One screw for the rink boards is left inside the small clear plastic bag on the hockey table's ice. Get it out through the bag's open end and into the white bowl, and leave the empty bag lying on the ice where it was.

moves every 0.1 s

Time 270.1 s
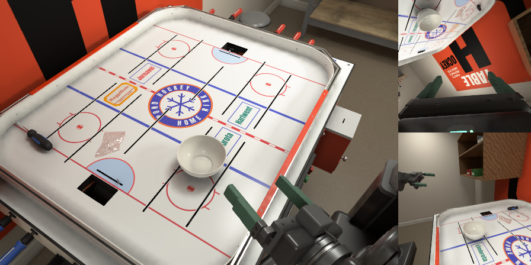C548 R520605321451510586420457459110e615557316

R500500500500500500495
R493503506497501501500
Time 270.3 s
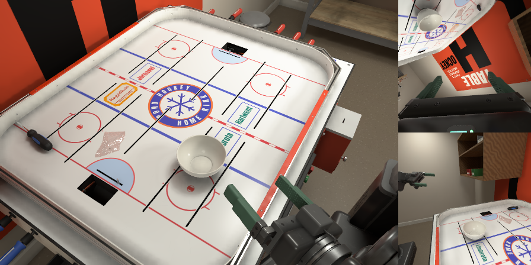C548 R519605322451510586420457459110e615557316

R483509516493503503488
R473515524490504504500
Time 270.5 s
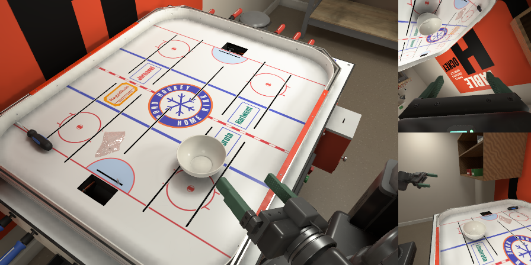C548 R515607326453515587420452464098e613557314

R468518529487505505488
R466519531485506506500
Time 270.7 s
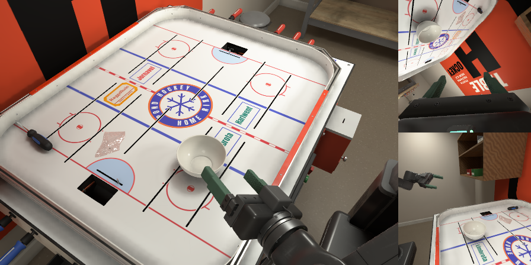C548 R508611333456522587420446473091e609557311

R465520532485506507492
R465521532484505507500
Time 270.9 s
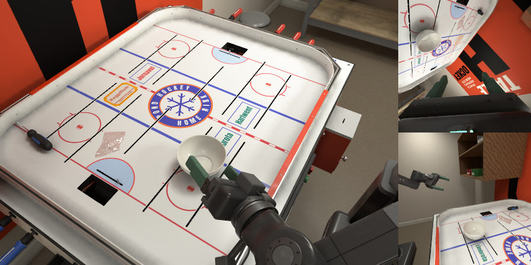C548 R500616340459529586422439483083e604557308

R465521531484505507493
R466521530484506507500
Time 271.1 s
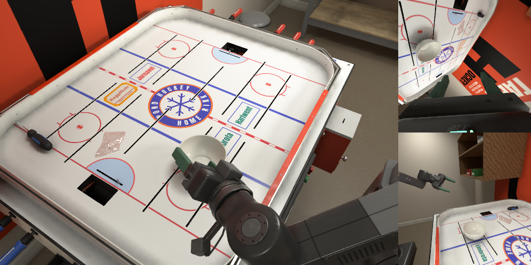C548 R492621347460537584425434494076e597557307

R466521529484506507492
R467521528484506507500
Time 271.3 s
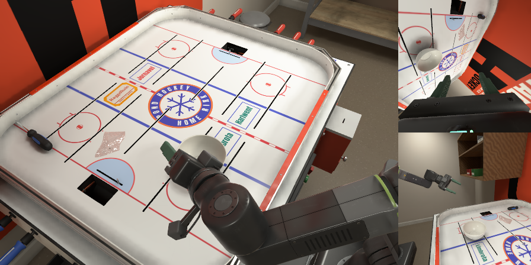C548 R485625353462545581429430506068e590558307

R468521527484506507493
R469521526484506507500
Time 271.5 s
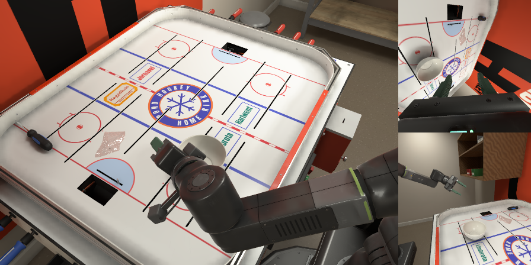C548 R478630359464553577433428518061e582559308

R470521526484506507492
R470521525484506507500
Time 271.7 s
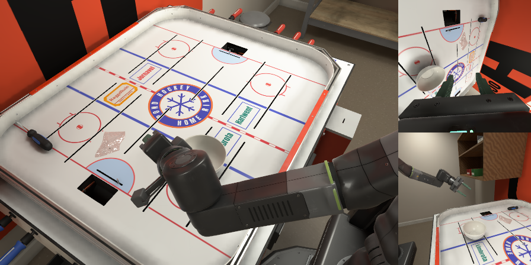C548 R471635365464560572437428529053e575561310

R471521524484506507492
R472521522484505506500
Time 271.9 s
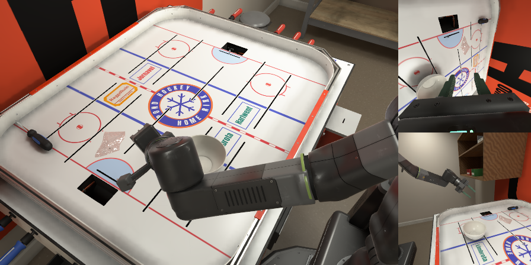C548 R465640370465567566442429541045e569563313

R473521521485505507493
R474521521485506507500
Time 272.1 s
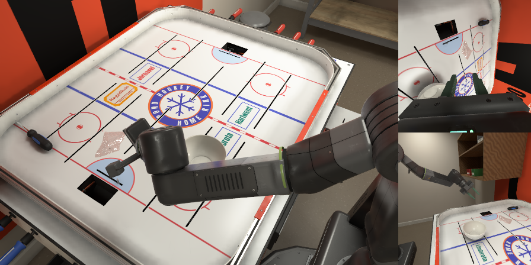C548 R459645375464572559448432551038e562566315

R475521520484506507492
R475521519484506507500
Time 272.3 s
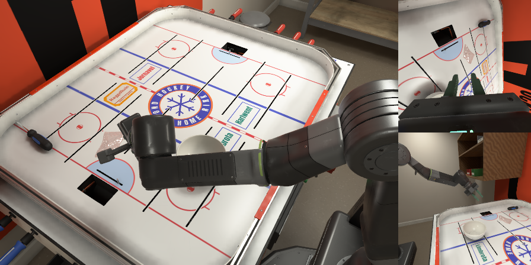C548 R453649380462577552454436561030e556569319

R476521519484506506493
R477521518485506506500
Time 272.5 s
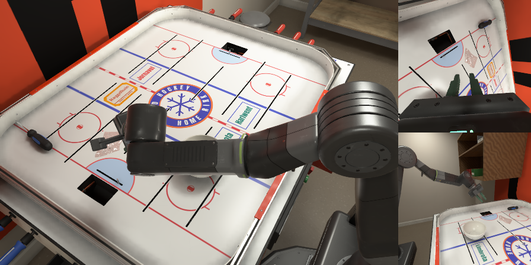C548 R448654384461581544460442571023e550573322

R478520517485506507500
R478520516484506507500
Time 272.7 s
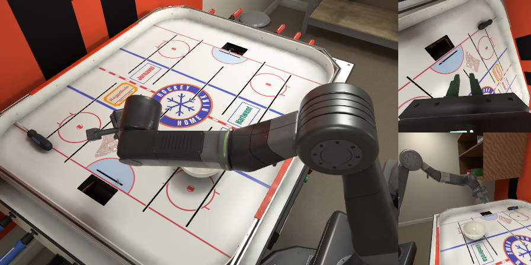C548 R443659388459583537466449579023e545577326

R479520516484506507500
R480521515484506507500
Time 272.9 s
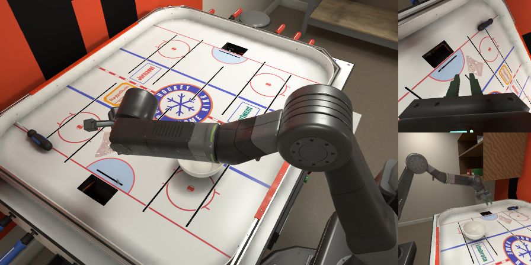C548 R438663391456585528472457586023e541581330

R481520514485506507500
R481520513485506506500
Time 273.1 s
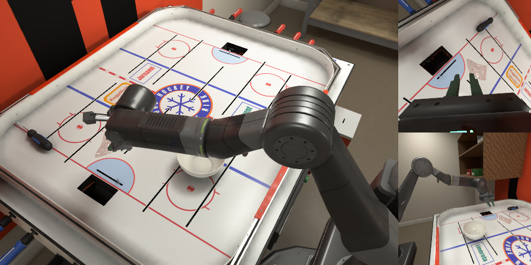C548 R434668394453586521478466592023e537586335

R482520512484506506500
R483520512484506507500
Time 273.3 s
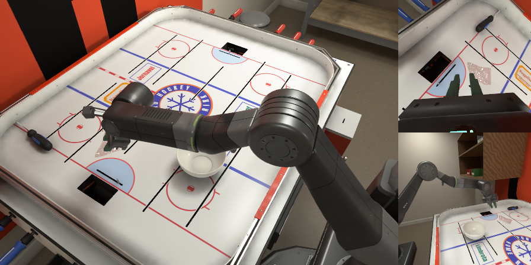C548 R429673397450586512484477596023e533591339

R484519511484506507500
R486518509486505506500
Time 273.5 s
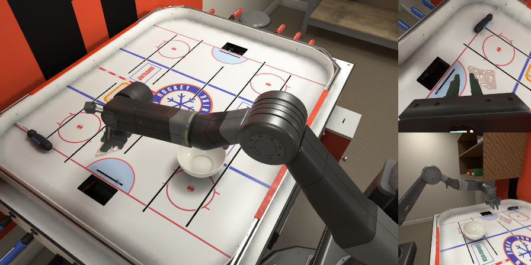C548 R426677400446584505489488599023e530596344

R489516508488505506500
R492510504492503504500
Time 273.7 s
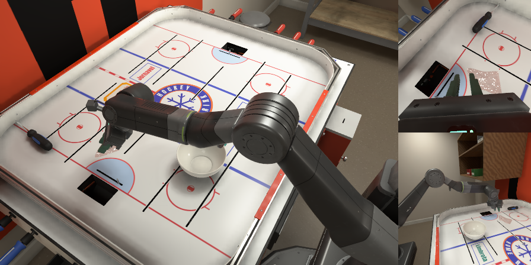C548 R424681401443582500493495600023e528600347

hold
hold
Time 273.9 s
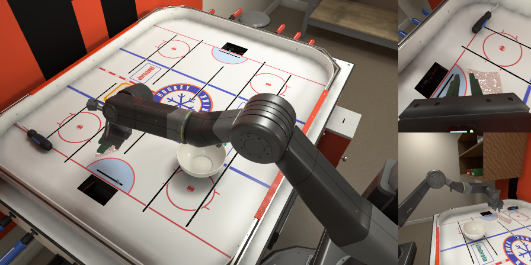C548 R423681401443582499493497600023e527601349

hold
R501499500
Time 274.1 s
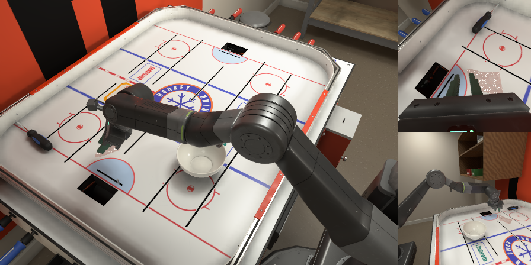C548 R423681401443582499493496600023e527601349

hold
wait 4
R501499498
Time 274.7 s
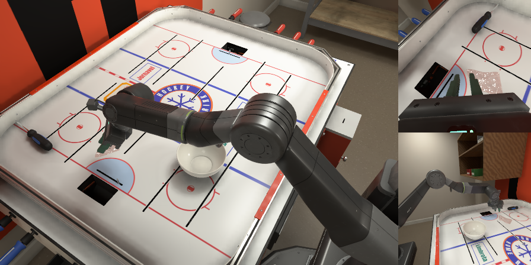C548 R423681401443582499493496600023e527601349

hold
hold
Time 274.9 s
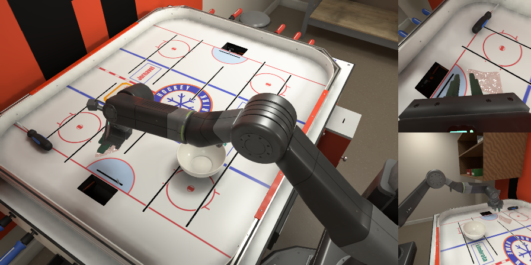C548 R423681401443582499493496600023e528601348

R501499499
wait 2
R498505501
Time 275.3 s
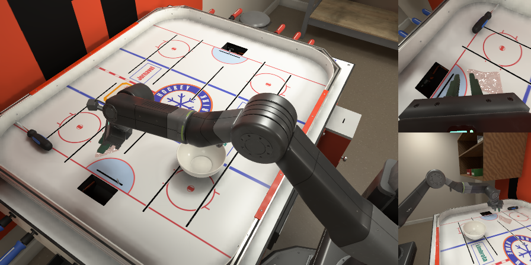C548 R423681401443582499493496600023e528601348

R492513503500501501500
R488520505
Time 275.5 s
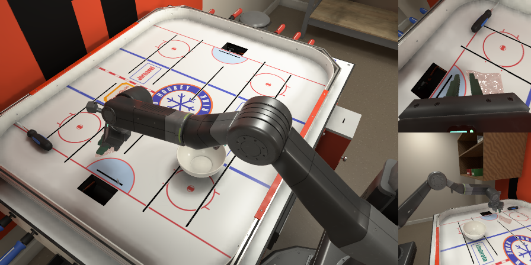C548 R421685402442582499494497600023e526604349

R487521505
R490519505
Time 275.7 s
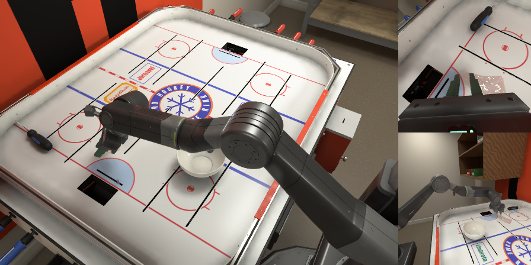C548 R418690403442582499494497600023e523608351

R493517503500501500500
R497514501
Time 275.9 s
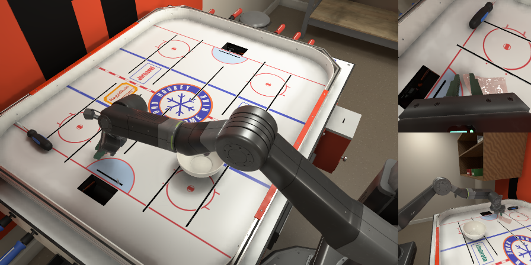C548 R417693404442582500495497600023e521612351

R499510500
R501506500
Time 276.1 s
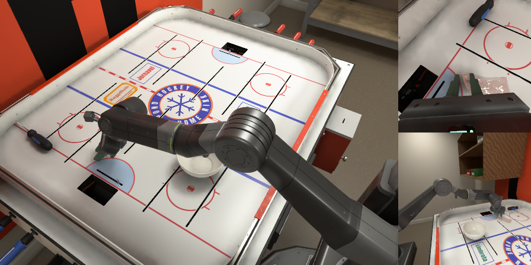C548 R416695404442582500495497600023e521613352

hold
R501502499
hold
R501502499500500500490
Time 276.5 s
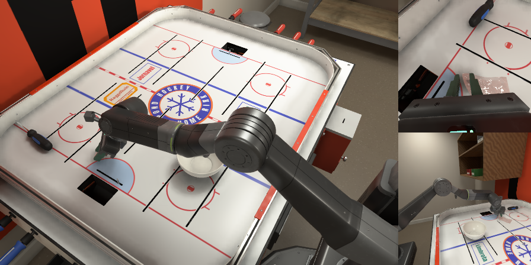C548 R416695404442581500495497600023e521613352

R501502501
R501501503500500499487
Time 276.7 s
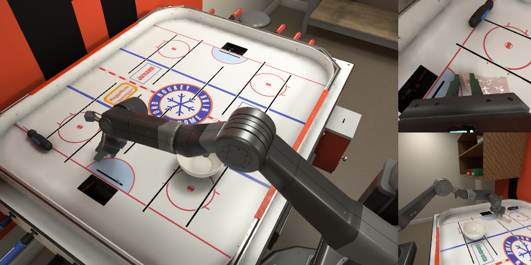C548 R416695404442581500495497600023e521613352

R501501504
R500500503500500500488
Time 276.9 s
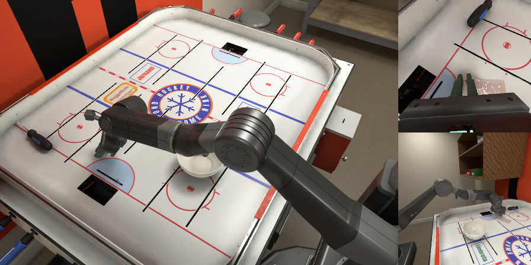C548 R416695406442582500495497600006e520614352

R501501501
R501501501500499500495
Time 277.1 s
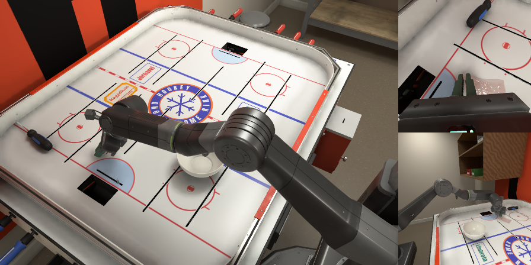C548 R416695406442581500495497600001e520614353

R501501501
R501501501500500499500
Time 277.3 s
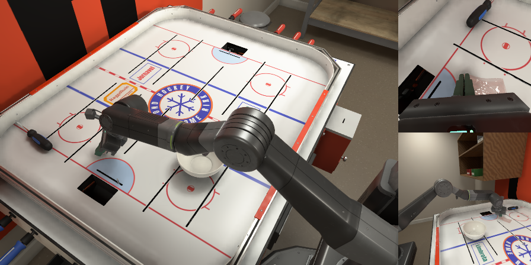C548 R416695407442581499494497600001e520615353

R501501501
hold
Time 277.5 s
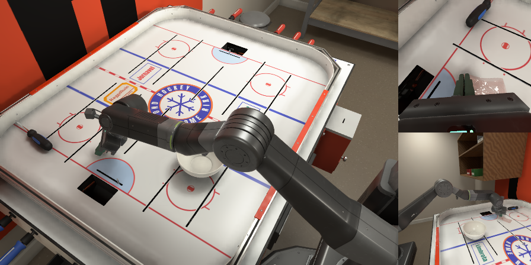C548 R416695407442582499494497600001e520615353

hold
hold
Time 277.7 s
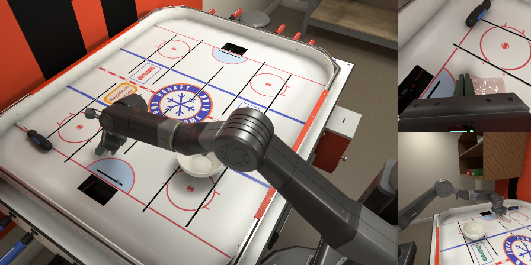C548 R416695407442582499494497600001e520615353

hold
hold
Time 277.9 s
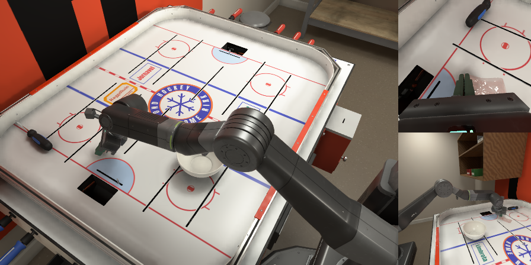C548 R416695407442582499494497600001e520615353

hold
hold
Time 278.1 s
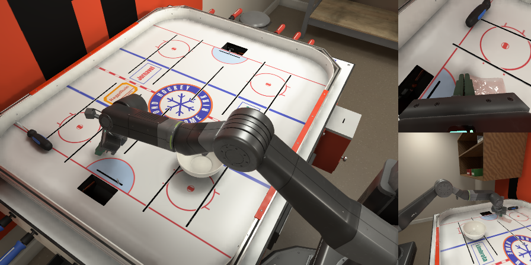C548 R416695407442582499494497600001e520615353

hold
hold
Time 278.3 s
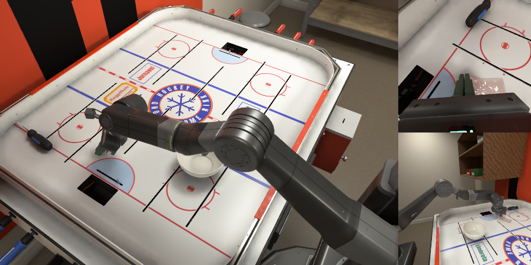C548 R416695407442582499494497600001e520615353

hold
hold
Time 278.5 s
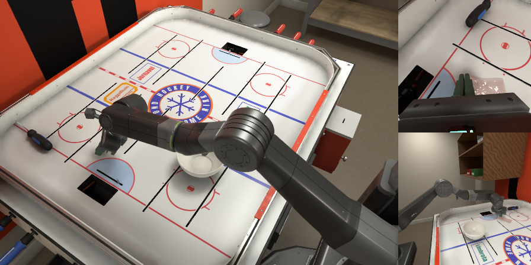C548 R416695407442582499494497600001e520615353

hold
hold
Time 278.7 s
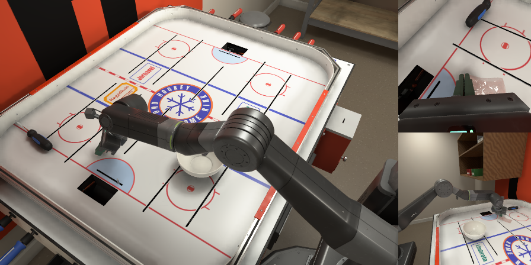C548 R416695407442582499494497600001e520615353

hold
hold
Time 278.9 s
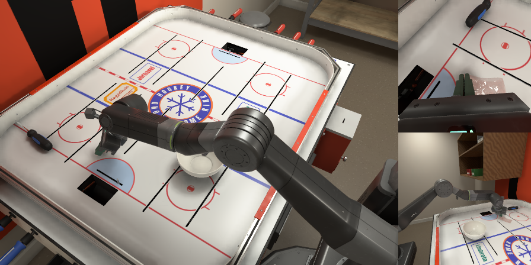C548 R416695407442582499494497600001e520615353

hold
R504496497500502500505
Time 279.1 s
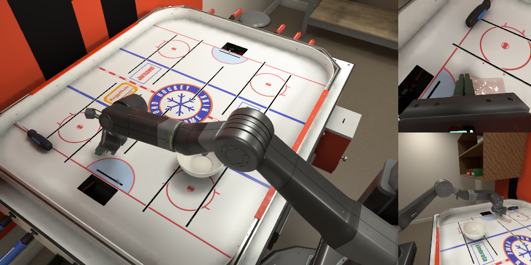C548 R416695407442582500495497600001e520615353

R508491495500505500500
R513488492500508500500
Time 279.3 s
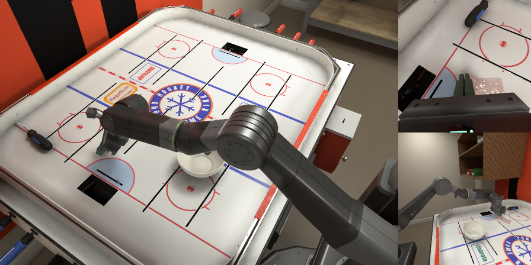C548 R418693406442582502499497600001e522612352

R518490489500511500500
R521493487500513500500
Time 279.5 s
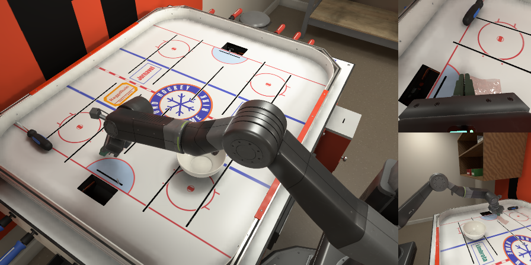C548 R423691403443582507508497600002e524606349

R522495486500514500500
R522497485500515500500
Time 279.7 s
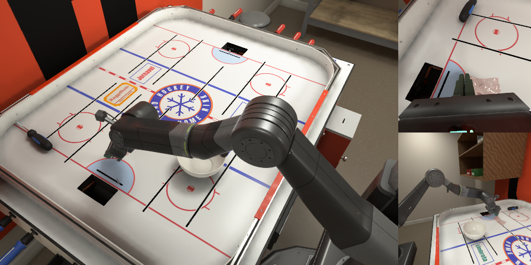C548 R427690400444581513519497598002e527600345

R523497485500515499500
R523498486500514499500
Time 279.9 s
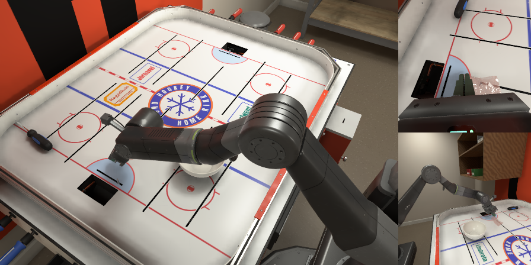C548 R432690397446582519530497595002e529595341

R522498486501513500500
R519499488501512500500
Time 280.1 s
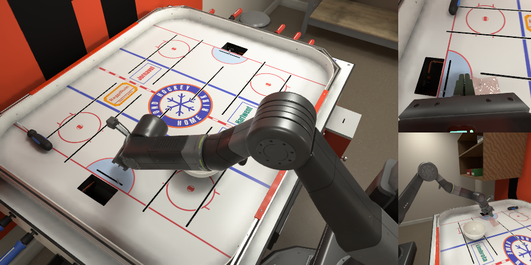C548 R437689394448582525539497592002e532591338

R515498490500510500500
R508499494
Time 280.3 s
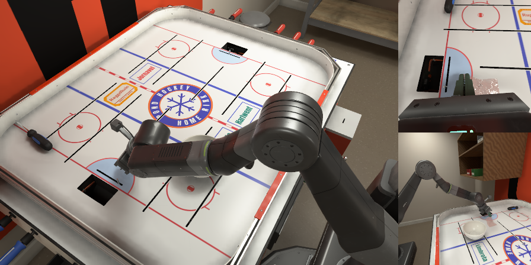C548 R439689393450582528545497589002e533589336

R503499497
hold
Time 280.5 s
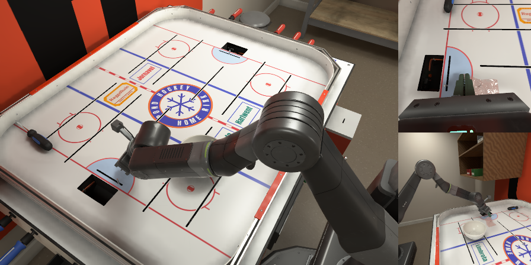C548 R439689392450582528545497589002e533589335

hold
R502492503
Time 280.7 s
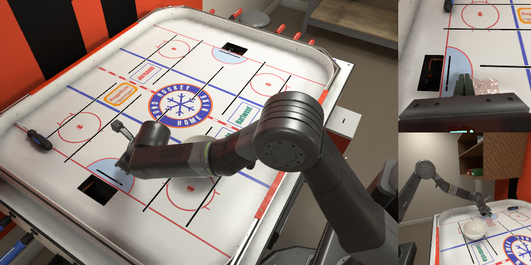C548 R440689393450582528545497589002e533589335

R504484505500501500500
R505479508
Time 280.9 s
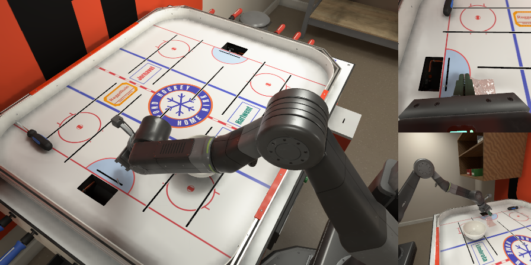C548 R440685394450582528545497589002e535587335

R506479510
R508480514
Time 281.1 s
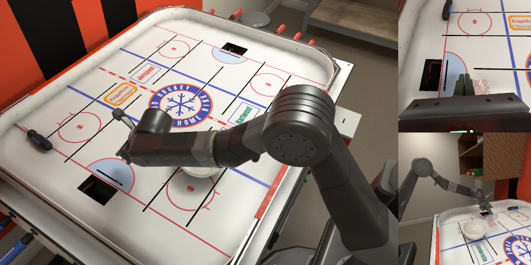C548 R442681397450582528545497589002e537586336

R509481516
R509482516
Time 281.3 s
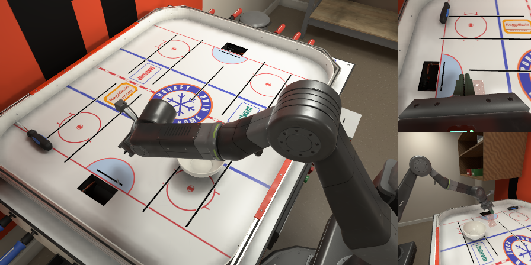C548 R443677400450582528545497589002e539584337

R510483517
R510484518
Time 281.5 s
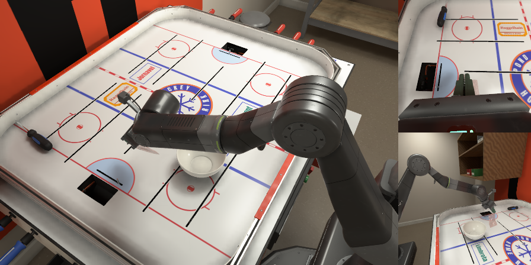C548 R445673404450582528545497589002e541583338

R509484517
R508484515
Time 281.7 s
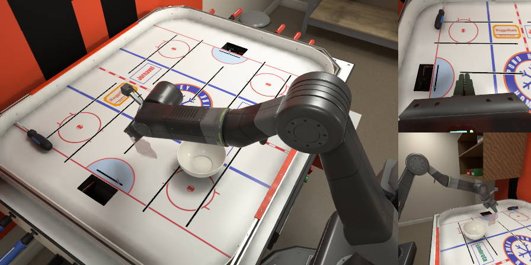C548 R447670408450582528545497589002e543582340

R507485512
R505491507
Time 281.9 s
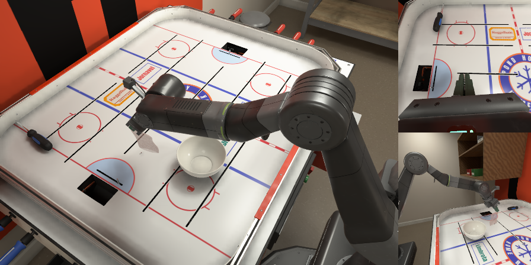C548 R449667411450582528545497589002e544582341

hold
hold
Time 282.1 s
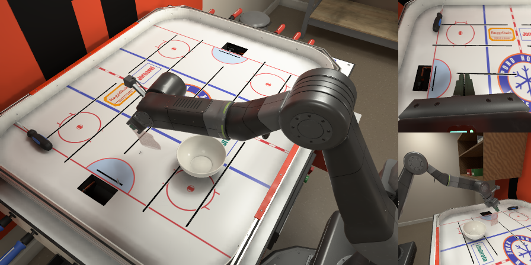C548 R449667411450582528545497589002e545581341

hold
R501499499
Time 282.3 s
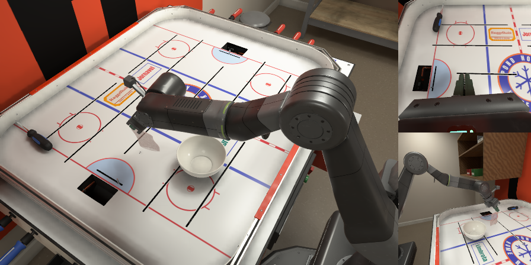C548 R449667411450582528545497589002e544582341

hold
hold
hold
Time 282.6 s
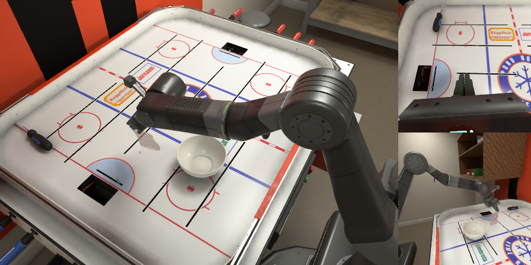C548 R449667411450582528545497589002e545581341

R489496504500495500500
R477493510500489500500
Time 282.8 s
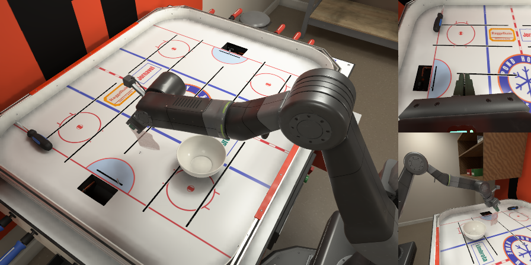C548 R447666411449582527543497590002e544583342

R468493513500485500500
R465494513500483500500
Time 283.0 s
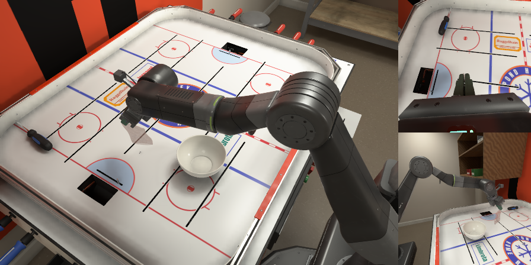C548 R440665415447582521533497594002e539587346

R463496512500483500500
R462499510500482501500
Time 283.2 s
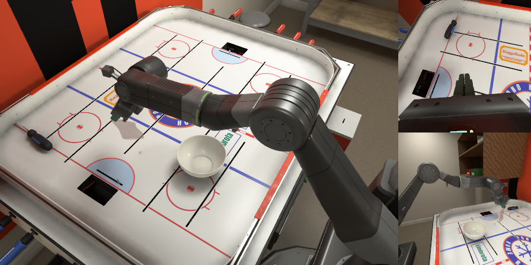C548 R432664417445582514520497598002e534595350

R463504507500482501500
R467509502500483501500
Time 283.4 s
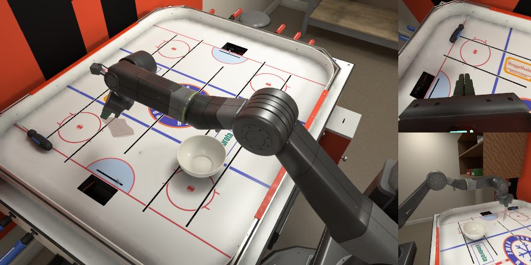C548 R424665419443582506507497600002e528606355

R476519490501486501500
R486528480501490501500
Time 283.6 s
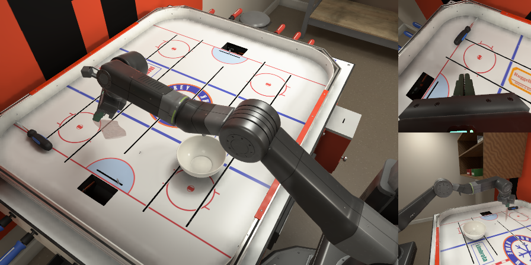C548 R418670418443582500496497600002e523614357

R494533475500493501500
R499536478500496500500
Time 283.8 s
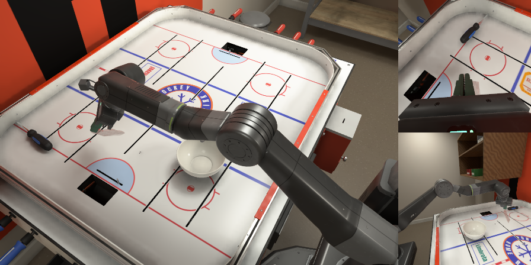C548 R416677413442582497490497599002e522615356

R501536482500498500500
R501534486
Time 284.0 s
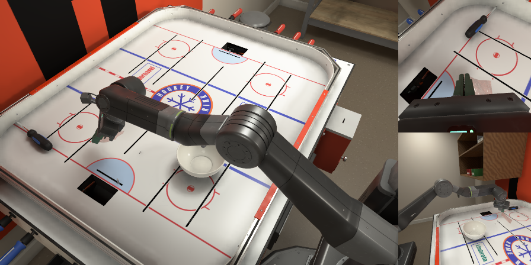C548 R416685409443582496488497599002e521614355

R502528492500499500500
R502520496
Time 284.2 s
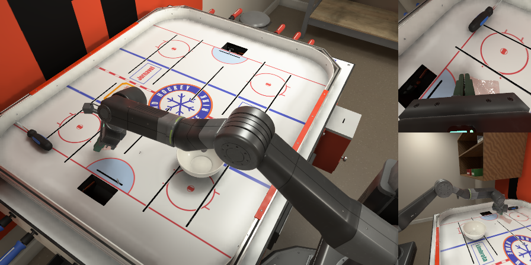C548 R416691407443582496488497599002e521615354

R501510499
R501503499
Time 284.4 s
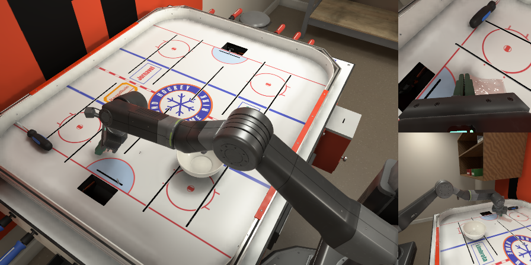C548 R416694407443582495487497599002e520616355

hold
hold
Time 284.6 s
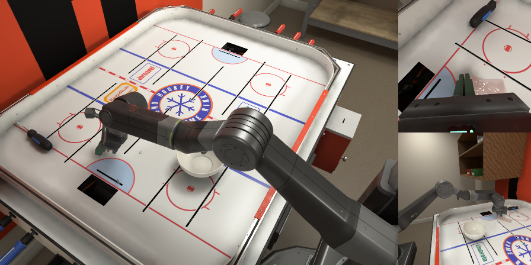C548 R416694407443582495487497599002e520616355

hold
hold
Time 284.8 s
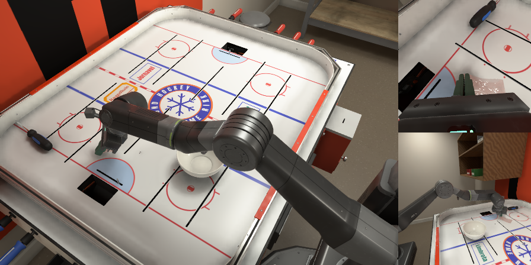C548 R416694407443582495487497599002e520616355

R500499500500500500514
hold
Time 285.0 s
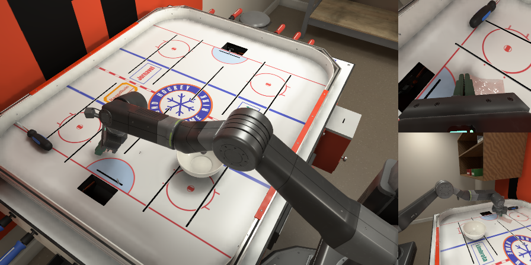C548 R416694407443582495487497599002e520617355

R501499499
hold
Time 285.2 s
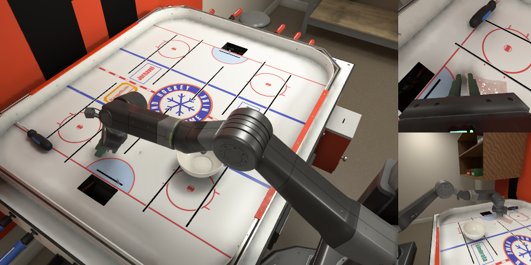C548 R416694407443582495487497599016e520617355

R501496499
R503485499500499500500
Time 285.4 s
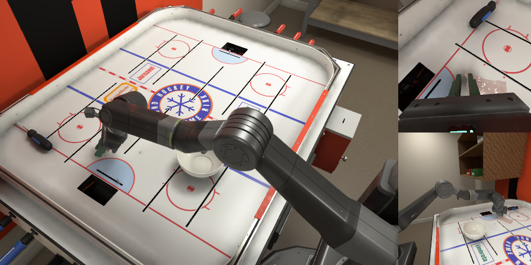C548 R416693407443582495487497599016e520616355

R506474500501496499500
R512476500502491496500
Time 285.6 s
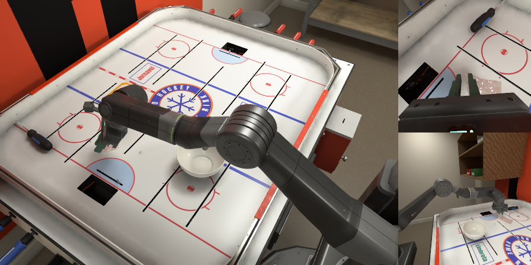C548 R418687407444583494483496598016e522614354

R518485500503487494506
R521492499504485493500
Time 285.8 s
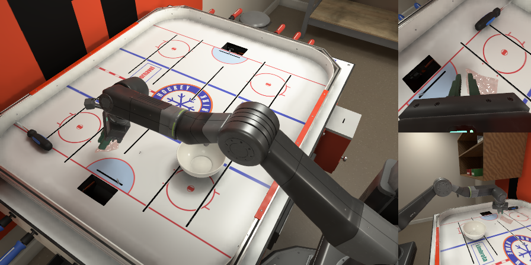C548 R422685407449585490473495596016e523613355

R521495499504484493500
R521498499503484493500
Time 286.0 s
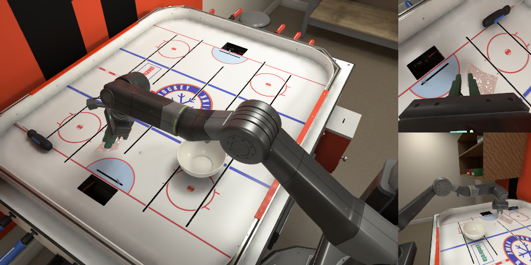C548 R427684407455588487461494592020e524612356

R522499500503484492506
R522499501504484492497
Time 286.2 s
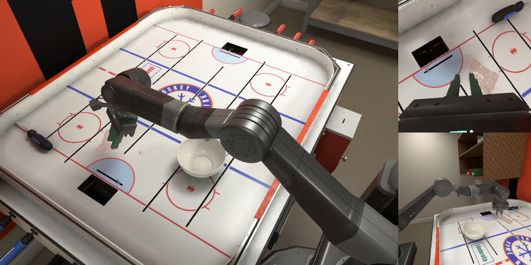C548 R431684407462591484450494586022e524612357

R522499501504484493500
R524501500503484493500
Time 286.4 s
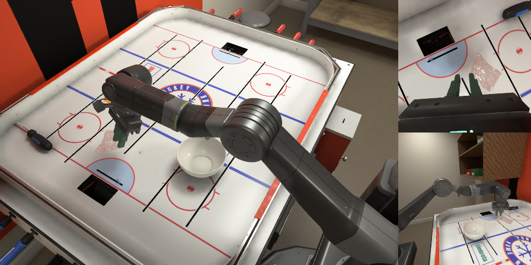C548 R436684408469593483439494579019e524613358

R525501500504484493500
R525503501504485493500
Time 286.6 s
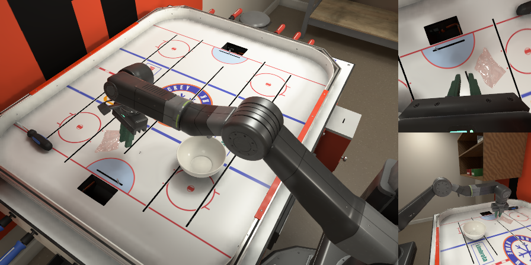C548 R441685408476595482430496571019e525612358

R526505501504485492500
R525506501503487493500
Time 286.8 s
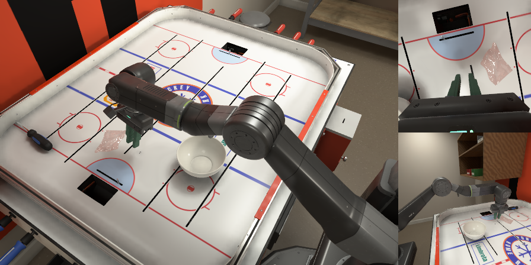C548 R447686409483597482423498563019e525611358

R521505501502489495500
R513502500501494497500
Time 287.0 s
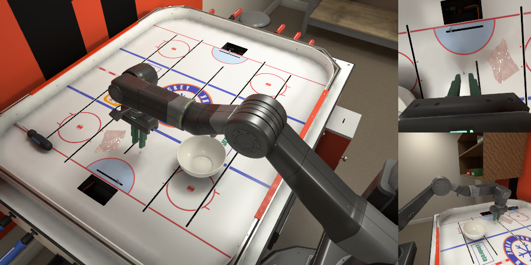C548 R451687409487598482418500558019e526610358

R505501499501498499500
hold
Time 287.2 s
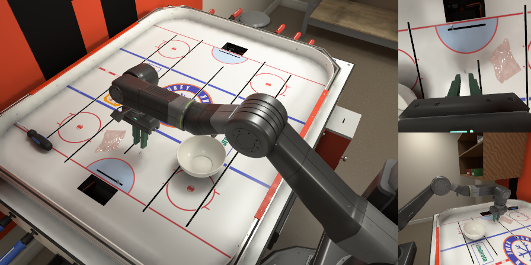C548 R451687409488598483418500557019e526610358

R500499499
hold
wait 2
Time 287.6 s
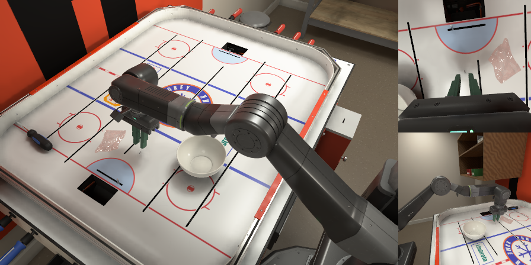C548 R451687409488598483418500557019e526610358

R500507499
R499514498
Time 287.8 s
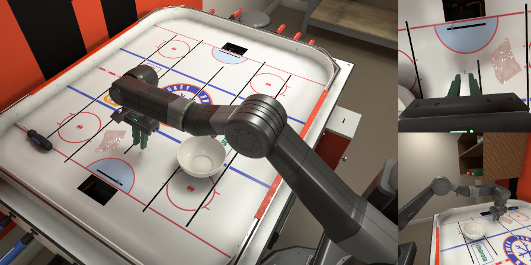C548 R451690409488598483418500557019e526610358

R498516497
R498514497
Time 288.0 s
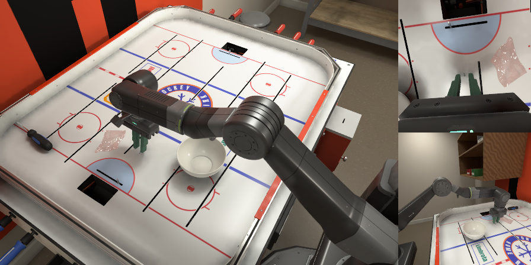C548 R450693408488598483418500557019e525611358

R499511497
R500508497
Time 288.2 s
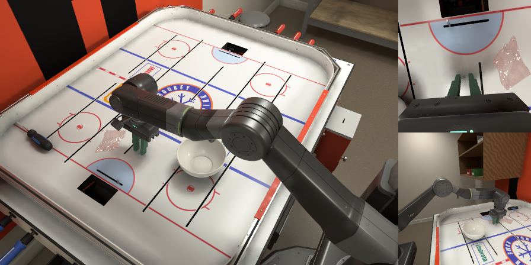C548 R450695408488598483418500557019e525612358

R500504498
hold
hold
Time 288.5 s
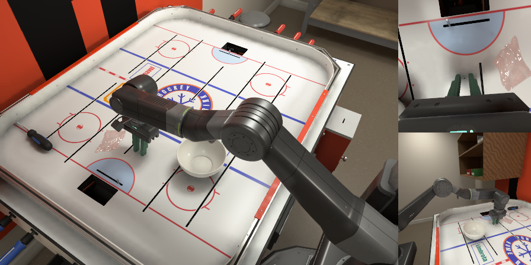C548 R450696408488598483418500557019e524613358

R500500499500500500488
hold
hold
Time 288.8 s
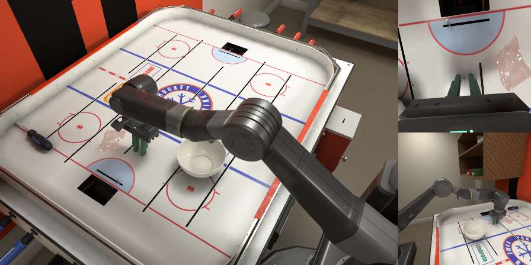C548 R450696408488598483418500557017e524613358

hold
hold
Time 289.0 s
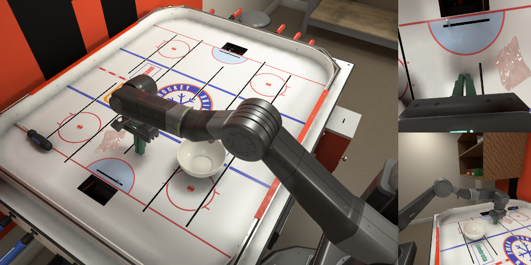C548 R450696408488598483418500557005e524613358

hold
R501495499
R501485499
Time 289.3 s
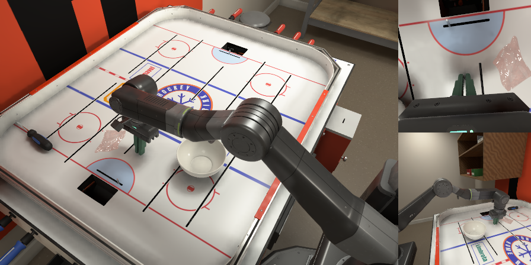C548 R450695408488598483418500557005e525613358

R503476499
R508472497
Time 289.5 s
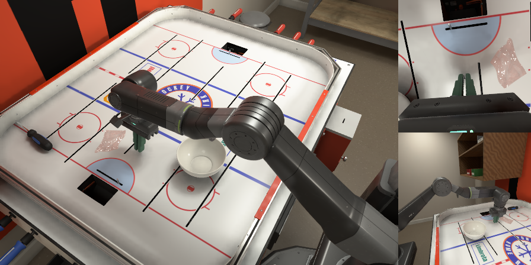C548 R450691408488598483418500557005e526611358

R511474496
R512478496
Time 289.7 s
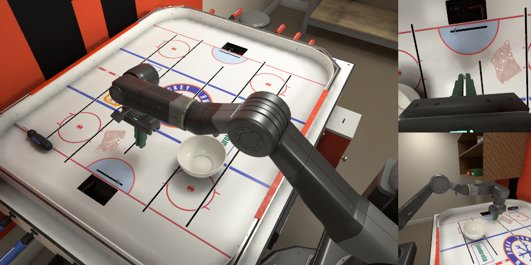C548 R452685407488598483418500557005e528606356

R509485496
R505493498
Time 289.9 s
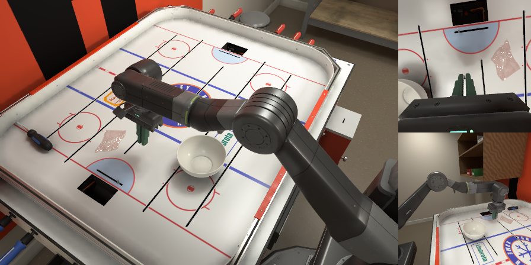C548 R454681406488598483418500557005e530603356

hold
hold
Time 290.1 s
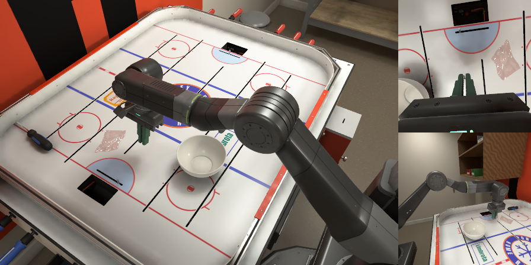C548 R455681406488598483418500557005e530603356

hold
R514492494499503501500
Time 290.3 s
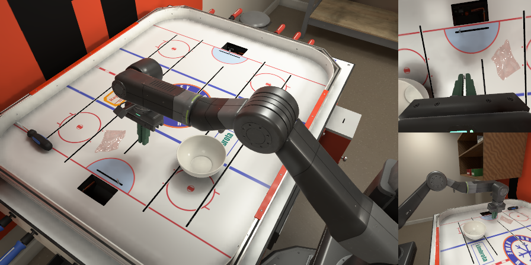C548 R455681407488598483418500557005e530603356

R528486490498506502500
R539481487498509503500
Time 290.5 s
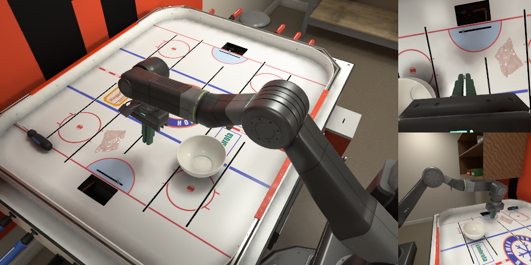C548 R460678405486597482420500561005e535596354

R543484486497510502500
R546487485497510502500
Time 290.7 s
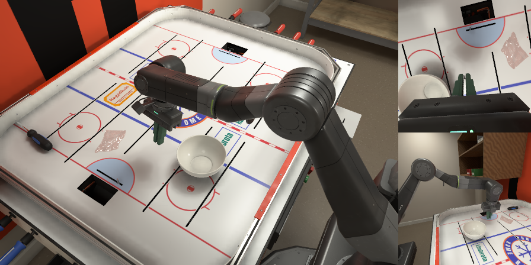C548 R470675402482597481425499567005e543587351

R548492485497511503500
R548496484497511503500
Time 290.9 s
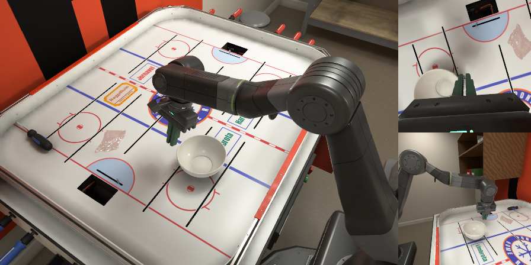C548 R480673398478596481431499573005e552579348

R546500485497510502500
R539503486497509502500
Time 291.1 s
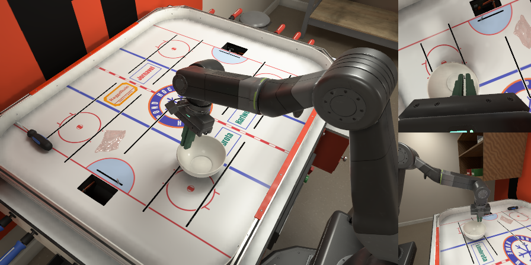C548 R490673395475595480437499578005e559574345

R531504489498507502500
R518502493499504501500
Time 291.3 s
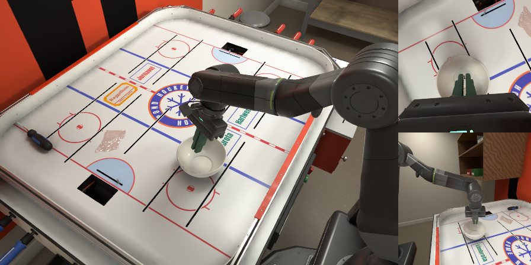C548 R497674393472594480442499581005e564571343

hold
hold
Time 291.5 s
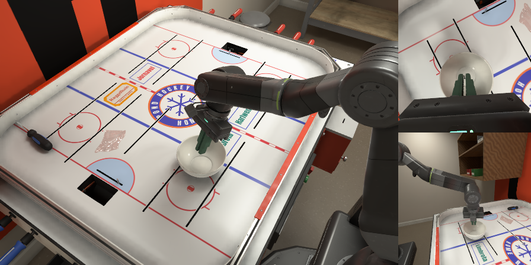C548 R498674393471594480443499582005e566570342

R500500499
hold
hold
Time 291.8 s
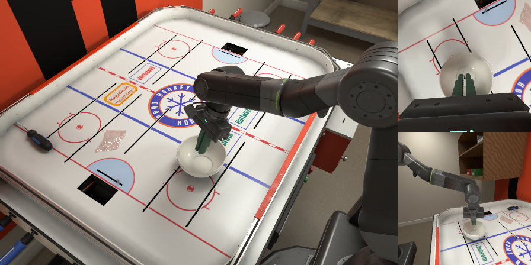C548 R498675393471594480443500582005e565570342

R500514499501500498500
R500529499503500496500
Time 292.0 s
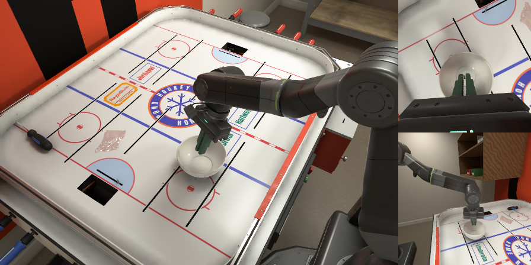C548 R498677393472594481443500582005e564571343

R500535498503500496500
R501532498502500497500
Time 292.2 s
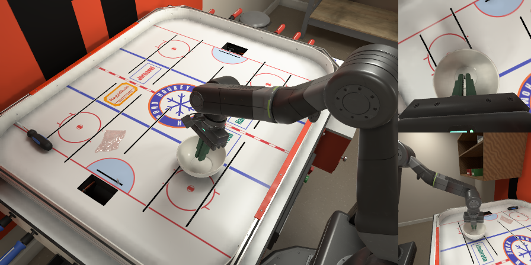C548 R498685392476595483443500582005e561573344

R501526499
R500519499
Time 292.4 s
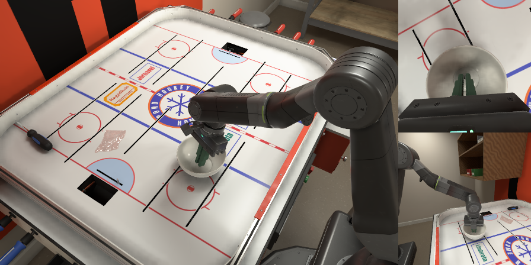C548 R498691392477596483443500582005e558575346

R500509499501500500500
hold
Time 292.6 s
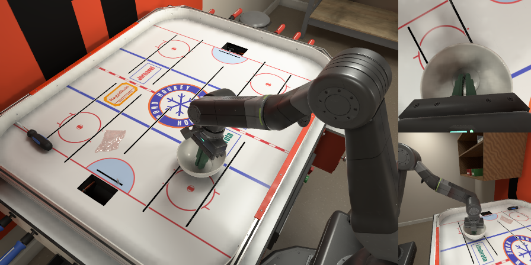C548 R498693392477596484443500582005e557576347

R501499499
hold
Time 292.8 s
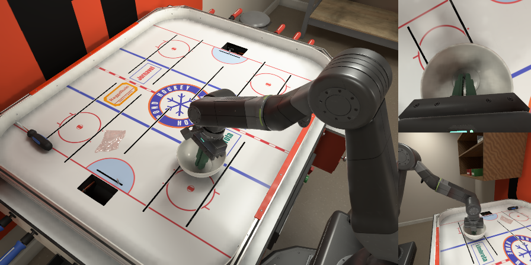C548 R498693392477596484443500582005e557576347

R500499499500500500511
R500499499
hold
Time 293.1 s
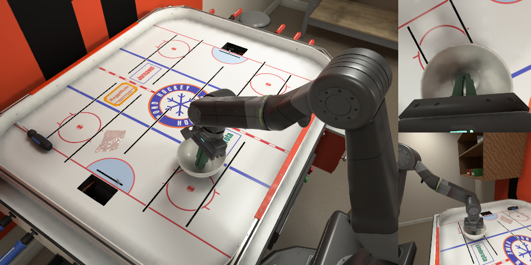C548 R498693392477596484443500582005e557576347

hold
R501497499500500500503
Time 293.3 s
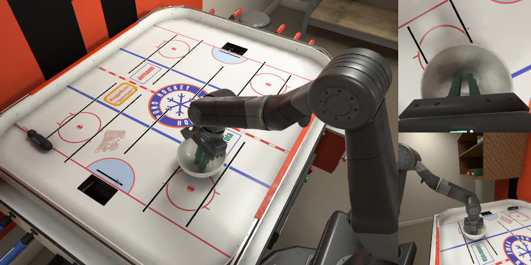C548 R498693392477596484443500582016e557576347

R501484499500500501500
R501469499499500502504
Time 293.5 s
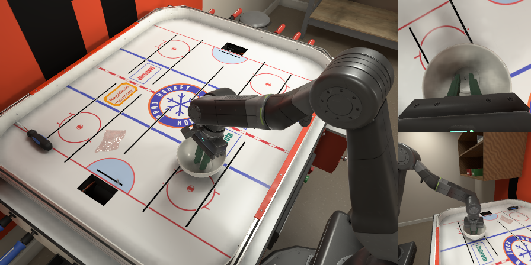C548 R498691392477596484443500582019e558575346

R503458497497500504500
R506453495496500506504
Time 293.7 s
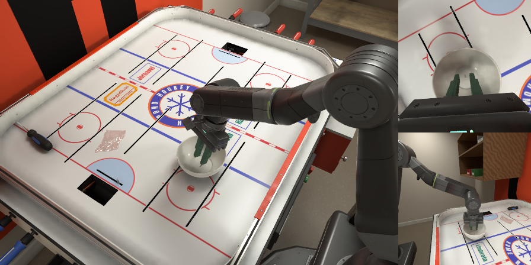C548 R499682392474595482443500582023e563572344

R509452492494500508500
R511453490493500509503
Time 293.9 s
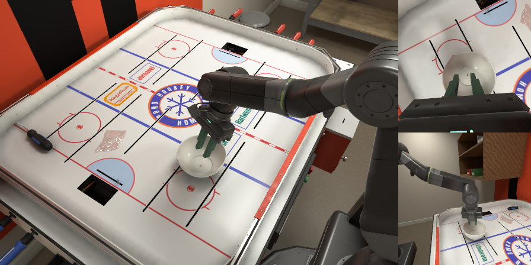C548 R501672391468592478443500582027e569568341

R511459491493500509500
R509468492494499508500
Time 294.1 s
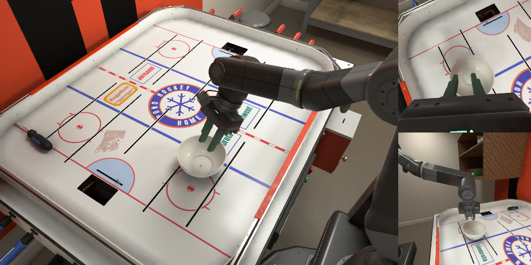C548 R503662389462589474443500582030e575565338

R505482495
hold
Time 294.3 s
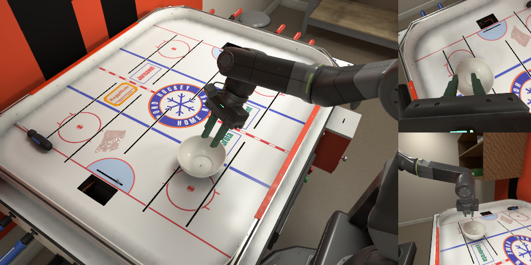C548 R504658388459587471442500582030e577564337

hold
hold
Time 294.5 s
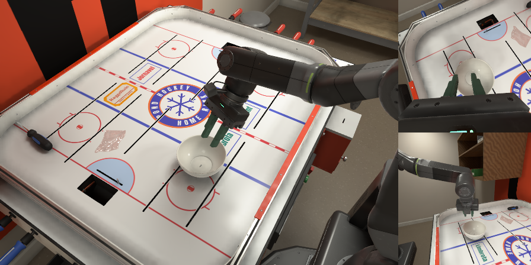C548 R504658388459587471442500582030e577564337

hold
hold
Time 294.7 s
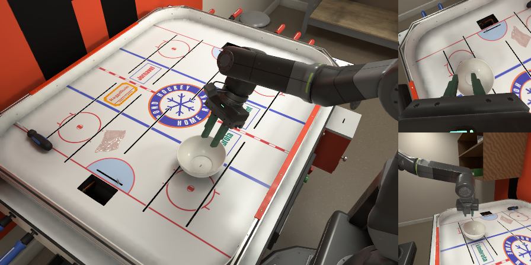C548 R504658388459587471442500582030e577564337

hold
hold
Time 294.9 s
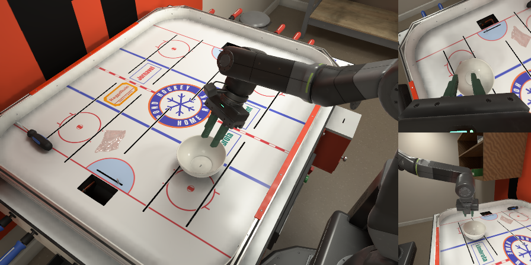C548 R504658388459587471442500582030e577564337

hold
hold
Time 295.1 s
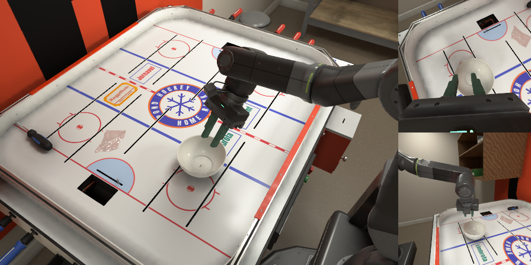C548 R504658388459587471442500582030e577564337

hold
hold
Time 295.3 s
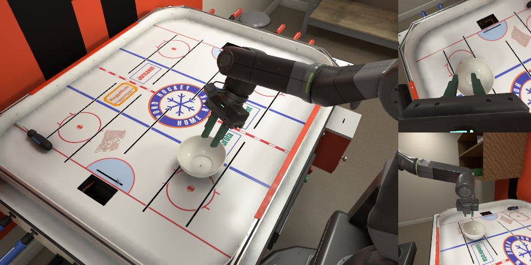C548 R504658388459587471442500582030e577564337

done
